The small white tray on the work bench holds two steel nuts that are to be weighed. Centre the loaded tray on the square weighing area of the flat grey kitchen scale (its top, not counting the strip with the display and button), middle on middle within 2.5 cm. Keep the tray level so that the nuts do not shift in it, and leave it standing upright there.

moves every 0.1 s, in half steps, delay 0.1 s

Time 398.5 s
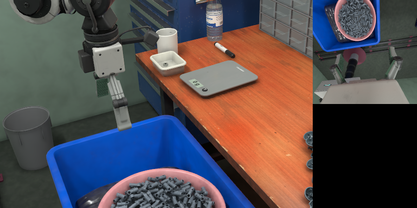C531 R467620445500600500538500408126e368487463

hold
R500500503
R501500507500498500500
R503502514500496500500
R504504524501492499500
R507506535503490500500
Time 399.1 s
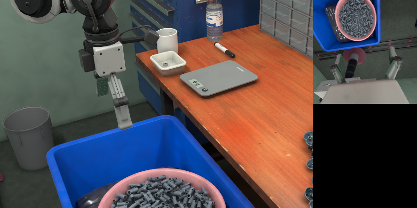C531 R467620447500600500539500408126e368487463

R508506545504488499500
R511508557504484499500
R512510567504480499500
R513512576506478497500
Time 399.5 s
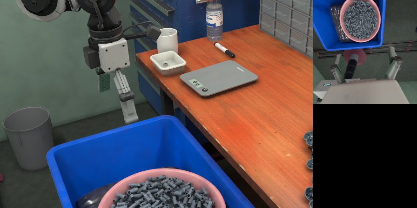C531 R468621454501600502546501411126e369487465

R516514585506476497500
R519514594506474497500
R520514601509472497500
R522516608509470497500
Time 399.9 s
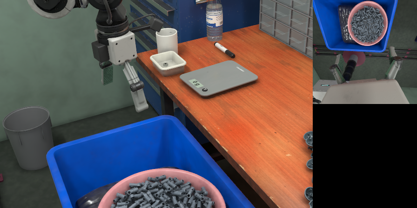C531 R471623468502600505558503418126e371488468

R522518613509468497500
R524518619509466497500
R526520623509466497500
R526518626510464496500
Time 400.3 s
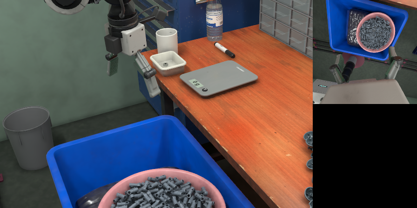C531 R475626486502600509571505430126e376490472

R526518629510464496500
R526520632510462496500
R526520635510462496500
R526522637511460497500
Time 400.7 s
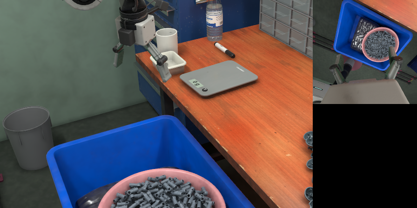C531 R479629507501599514584506446126e382493479

R527522639510460496500
R527522639510460496500
R530520639510462496500
R528520637511462497500
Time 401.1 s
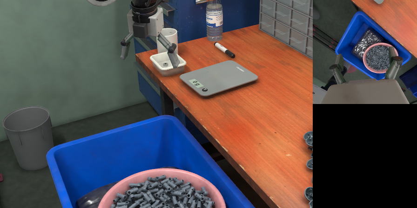C531 R484633529499598519594507467126e389499487

R528522635511462497500
R526522632510462496500
R524520630510462496500
R523518629510464496500
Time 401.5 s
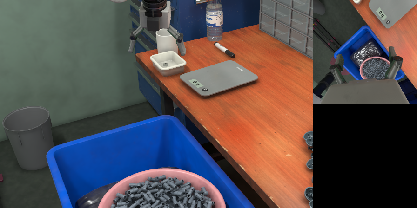C531 R489636551496597523599507488126e396506496

R521518625510466496500
R520518620510466496500
R520516615510468496500
R520516606509470497500
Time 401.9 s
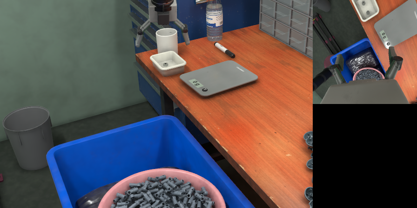C531 R492639571493596527600505508126e402514505

R520514601509472497500
R518514592507474496500
R516512585507476496500
R513512576506478497500
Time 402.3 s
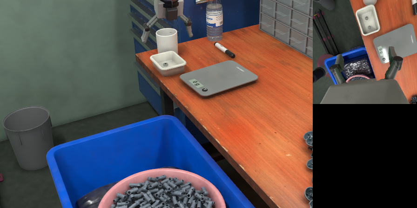C531 R496641587490595529597503524126e407522513

R512510567506480497500
R509510558504484499500
R508508548504486499500
R507506535503490500500
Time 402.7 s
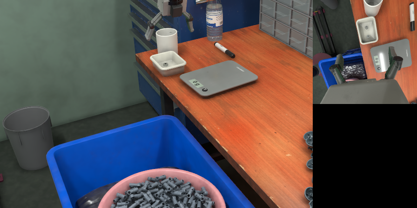C531 R497643598488594531594501534126e409529518

R505504526
R503502514501496499500
hold
R500500503
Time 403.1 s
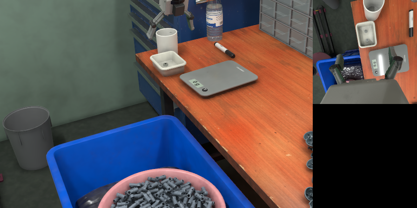C531 R498644602487594531592500538126e411533521

hold
hold
R500506503
R499512507
R497522514
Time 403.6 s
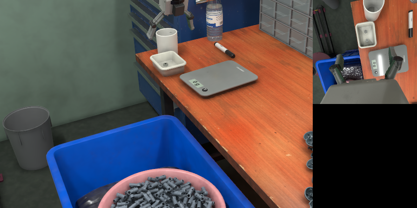C531 R498644602487594531592500538126e411533521

R497532520
R494542525
R495550530
R493554532
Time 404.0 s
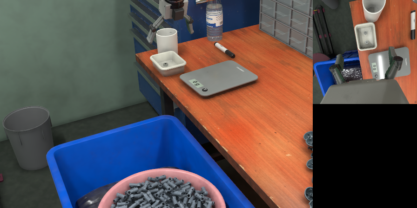C531 R498649605487594531592500538126e412536523

R494558534
R493558535
R491558534
R491552531
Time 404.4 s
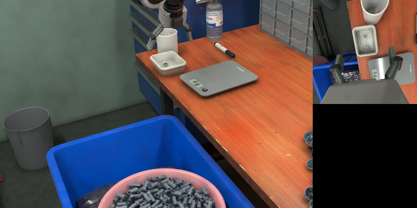C531 R497658611487594531592500538126e413543527

R493546527
R496534521
R498524516
hold
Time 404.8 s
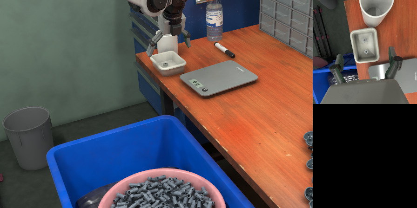C531 R496666615487594531592500538126e414549530

hold
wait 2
R499504501
R499508504
R497514506
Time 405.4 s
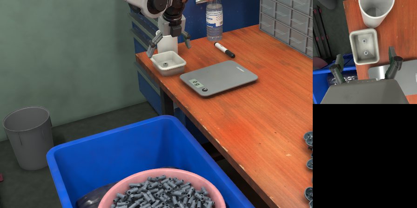C531 R496667616487594531592500538126e415550531

R497520508
R497528511
R497534514
R497538514
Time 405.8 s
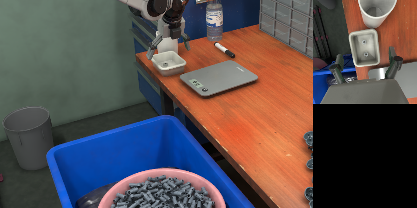C531 R495669617487594531592500538126e415553532

R496540516
R494538514
R494538514
R497534511
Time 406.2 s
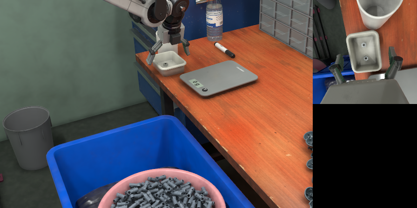C531 R494676620487594531592500538126e416558534

R497530511
R497524508
R497516506
hold
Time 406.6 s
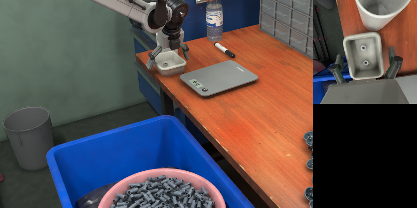C531 R494681621487594531592500538126e416562535

hold
R500502500
hold
hold
R501500501500500500464
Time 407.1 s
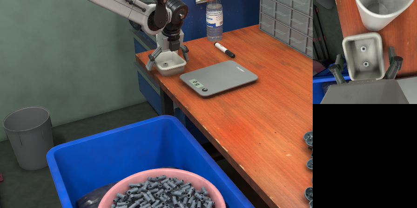C531 R494682622487594531592500538126e416563536

hold
hold
hold
hold
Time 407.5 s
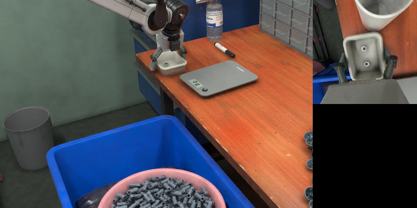C531 R494682622487594531592500538104e416563536

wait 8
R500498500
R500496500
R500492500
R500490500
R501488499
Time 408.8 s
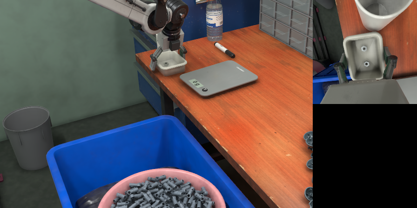C531 R494681622487594531592500538103e416562536

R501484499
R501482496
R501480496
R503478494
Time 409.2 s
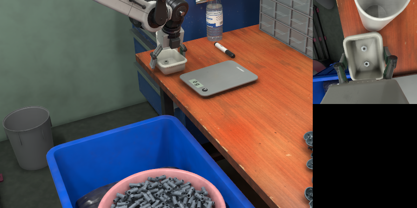C531 R494679622487594531592500538103e416561535

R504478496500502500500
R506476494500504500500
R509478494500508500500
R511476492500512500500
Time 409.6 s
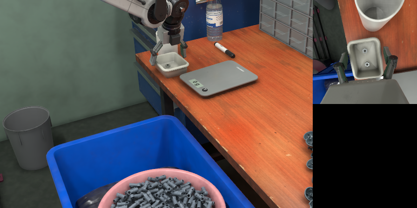C531 R495676621488594531593500537105e415558534

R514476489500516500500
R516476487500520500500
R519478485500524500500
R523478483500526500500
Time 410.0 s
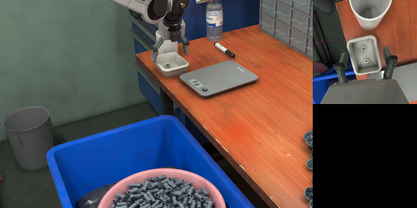C531 R497672619490594532595500530105e415555533

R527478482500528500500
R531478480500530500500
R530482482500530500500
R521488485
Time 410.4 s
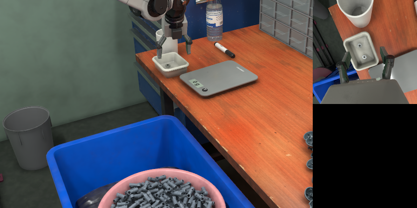C531 R501668616495594533599500515090e415551531

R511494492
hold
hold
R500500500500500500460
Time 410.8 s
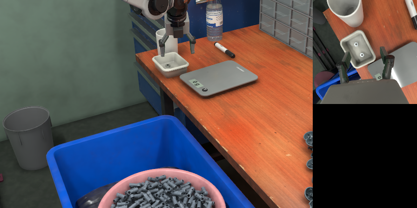C531 R503667615498594534600500506090e415550530

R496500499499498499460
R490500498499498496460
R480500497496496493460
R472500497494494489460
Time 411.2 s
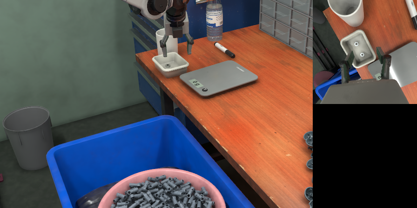C531 R503667614499594533600499507065e415549530

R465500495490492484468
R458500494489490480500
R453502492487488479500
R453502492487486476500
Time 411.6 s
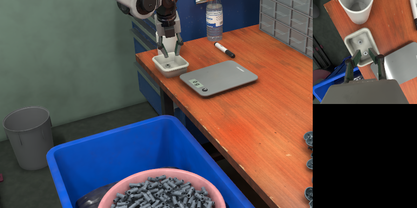C531 R497667614506596529599491512026e411544531

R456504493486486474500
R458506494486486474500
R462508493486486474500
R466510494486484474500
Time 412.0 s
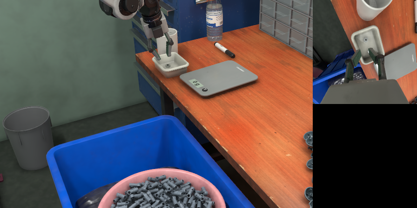C531 R490668613517596523595478520026e405537533

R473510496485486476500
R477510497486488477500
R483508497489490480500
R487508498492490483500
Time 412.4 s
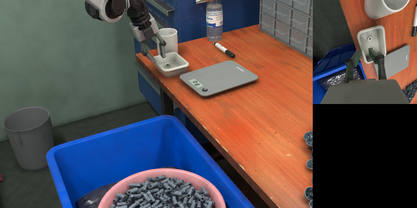C531 R485669612528594517590468530026e400534535

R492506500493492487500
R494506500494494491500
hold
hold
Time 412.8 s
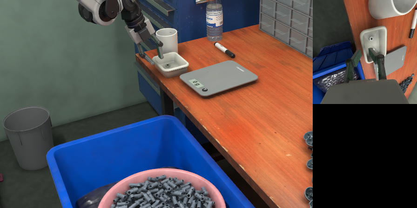C531 R484670612534593515586463535026e398534537

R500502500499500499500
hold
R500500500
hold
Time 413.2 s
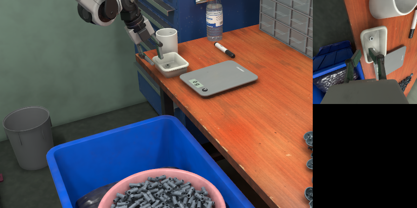C531 R484671612535593514586462535026e398534537

R500500500
R501504501
R501510501
R504516501501500499500
R504520501
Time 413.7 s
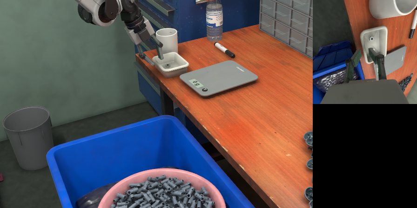C531 R484671612535593514586462535026e398534538

R507524501
R507526501500500497500
R507528501501500496500
R506528503
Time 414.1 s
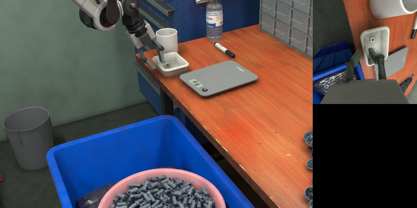C531 R485675612536592515585461535026e399537539

R506526503
R506522503
R504516501501500499500
R503512500
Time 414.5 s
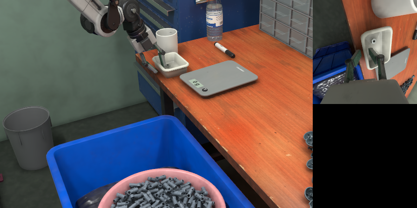C531 R486679612537592515585460535026e401540540

R500506500
hold
hold
hold
R500500500500500500481
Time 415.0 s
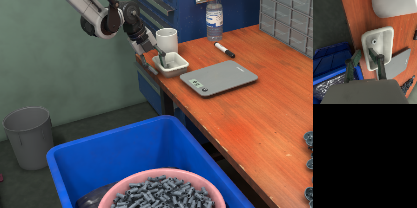C531 R486680613538591516584459535026e401542540

hold
hold
hold
hold
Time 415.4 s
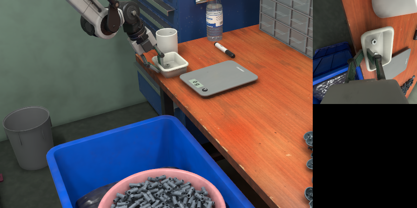C531 R486680613538591516584459535005e401542540

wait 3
R500498500
R500496500
R500492500
R500488500
R500488500
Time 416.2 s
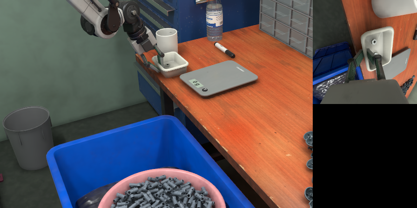C531 R486680613538591516584459535005e401541540

R500488500
R500490500
R500490500
hold
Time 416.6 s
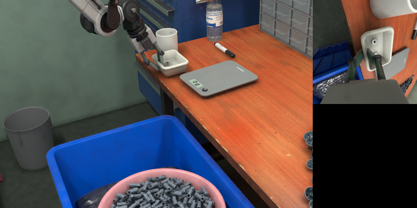C531 R486678613538591516584459535005e400540540

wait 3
R500498500
hold
R500494500
R500490500
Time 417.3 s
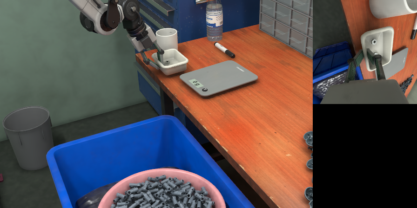C531 R486677613538591516584459535005e400539539

R501486499
R501484499
R503482497
R503480497500498500500
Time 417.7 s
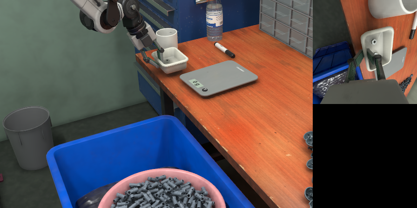C531 R486675612538591516584459535005e400538539

R507480496
R510480493
R514480492
R518482490500498500500
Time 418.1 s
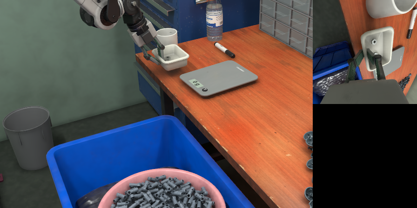C531 R487672612537591516584459535005e399536538

R526482486
R531484483
R538486479500498500500
R544488476
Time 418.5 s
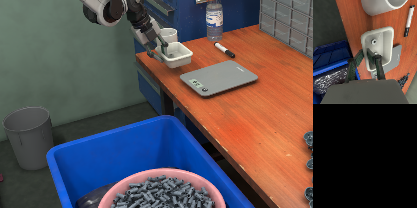C531 R491669610537591516584460536005e400535535

R554490472
R560492469500498500500
R564494465
R568498464
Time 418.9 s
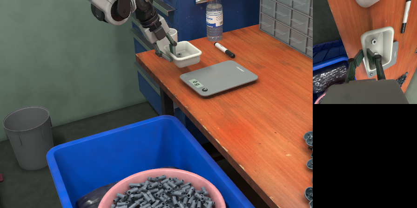C531 R499667606537592517584460537005e404535533

R572500462500498500500
R574502461
R575504463
R572504462
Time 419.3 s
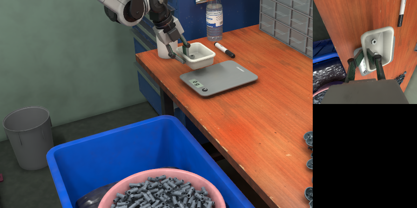C531 R510667600536592517584460538005e409538529

R570508465499498499500
R565510467
R557510469
R548510475500498500500
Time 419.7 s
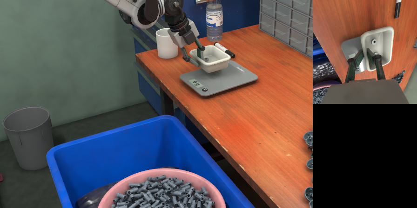C531 R521668594536592517583460539005e414543526

R540510478
R531510483
R524510487
R517510492
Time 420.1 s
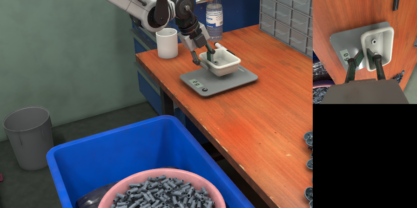C531 R528670590535592517583461540005e418547524

R511508494
R507506496
hold
R501504499
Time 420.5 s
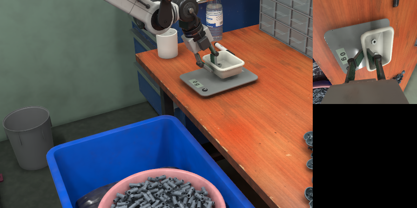C531 R531672589536592517583461540005e419549523

hold
hold
hold
hold
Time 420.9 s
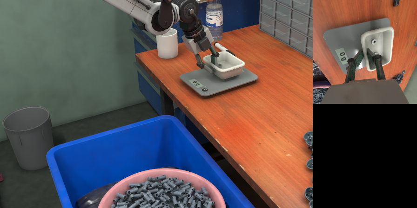C531 R531672589536592517583460540005e419550523

hold
R500502500
R500504500
R500508500
R499510501
R499512501
R499510501
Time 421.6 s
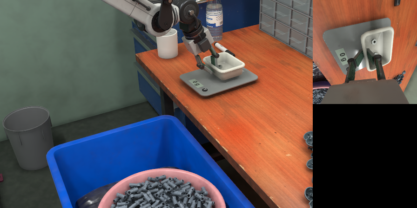C531 R531673589536592517583460540005e419550524

R500510500
R500508500
hold
hold
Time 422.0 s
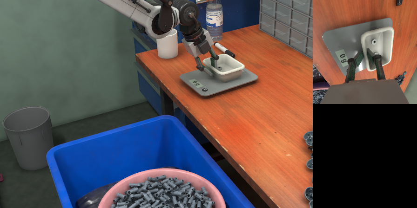C531 R531675589536592517583460540005e420551524

hold
R500502500
hold
R500504500
hold
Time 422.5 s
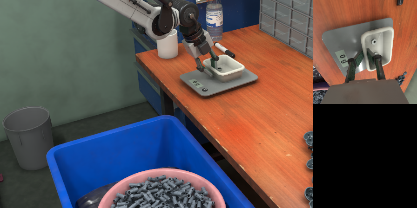C531 R531676589536592517583460540005e420552524

hold
R500502500
R500502500500498500500
hold
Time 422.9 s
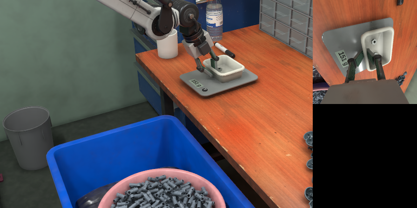C531 R531676589536592517583460540005e420552524

hold
hold
R501502501500500500520
hold
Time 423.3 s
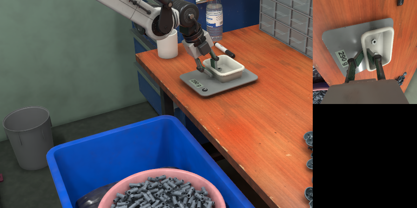C531 R531676589536592517583460540005e420552524

hold
hold
hold
hold
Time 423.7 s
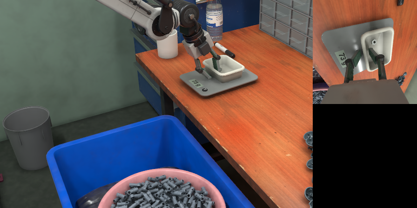C531 R531676589536592517583460540026e420552524

hold
hold
R499496499
R499490499
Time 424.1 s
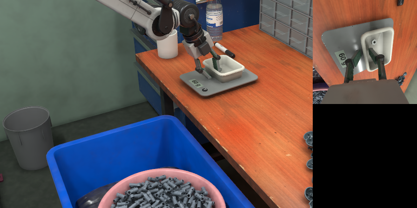C531 R531676589536592517583460540026e420552524

R494480497
R494470497
R490458496
R489450494
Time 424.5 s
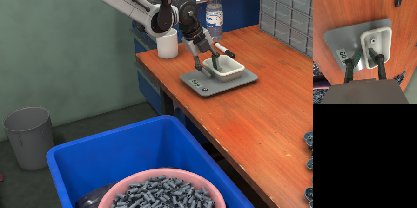C531 R530673589536592517583460540026e419550524

R486444494
R485438493
R480434491
R479432490
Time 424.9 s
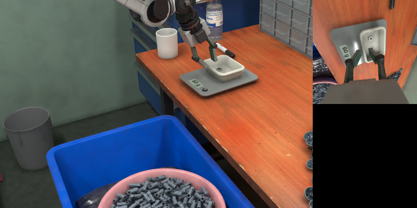C531 R528664588536592517583460540026e416543522

R476432490
R475434488
R473436487
R472438486
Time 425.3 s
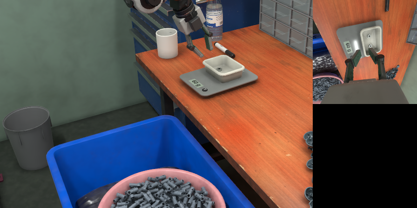C531 R524653586536592517583460540026e412533519

R472442486
R472446486
R473452487
R476458487
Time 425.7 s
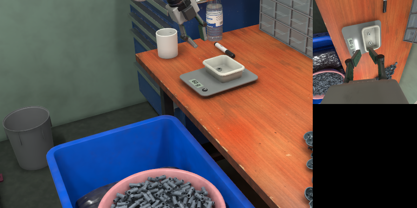C531 R519643584536592517583460540026e407525517

R477464488
R482470490
R486478491
R490486496
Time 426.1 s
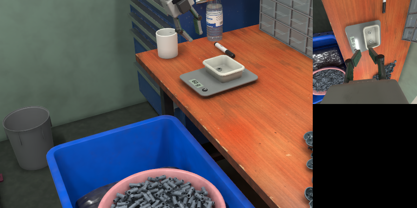C531 R516637582536592517583460540026e403519514

R494492497
hold
hold
hold
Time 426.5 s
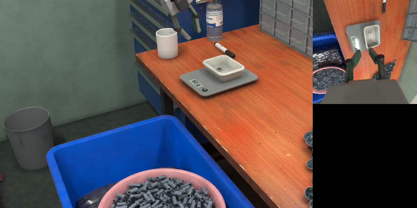C531 R515636581536592517583460540026e401517513

hold
hold
hold
hold
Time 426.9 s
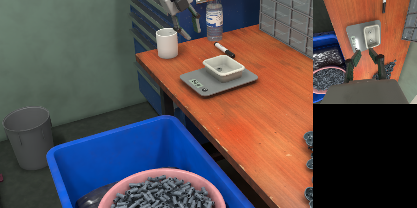C531 R515636581536592517583460540026e401517513

hold
hold
hold
hold
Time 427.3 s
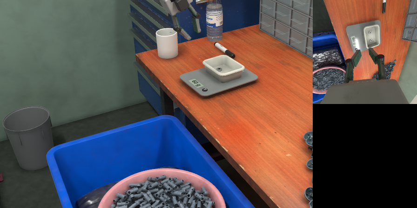C531 R515636581536592517583460540026e401517513

done
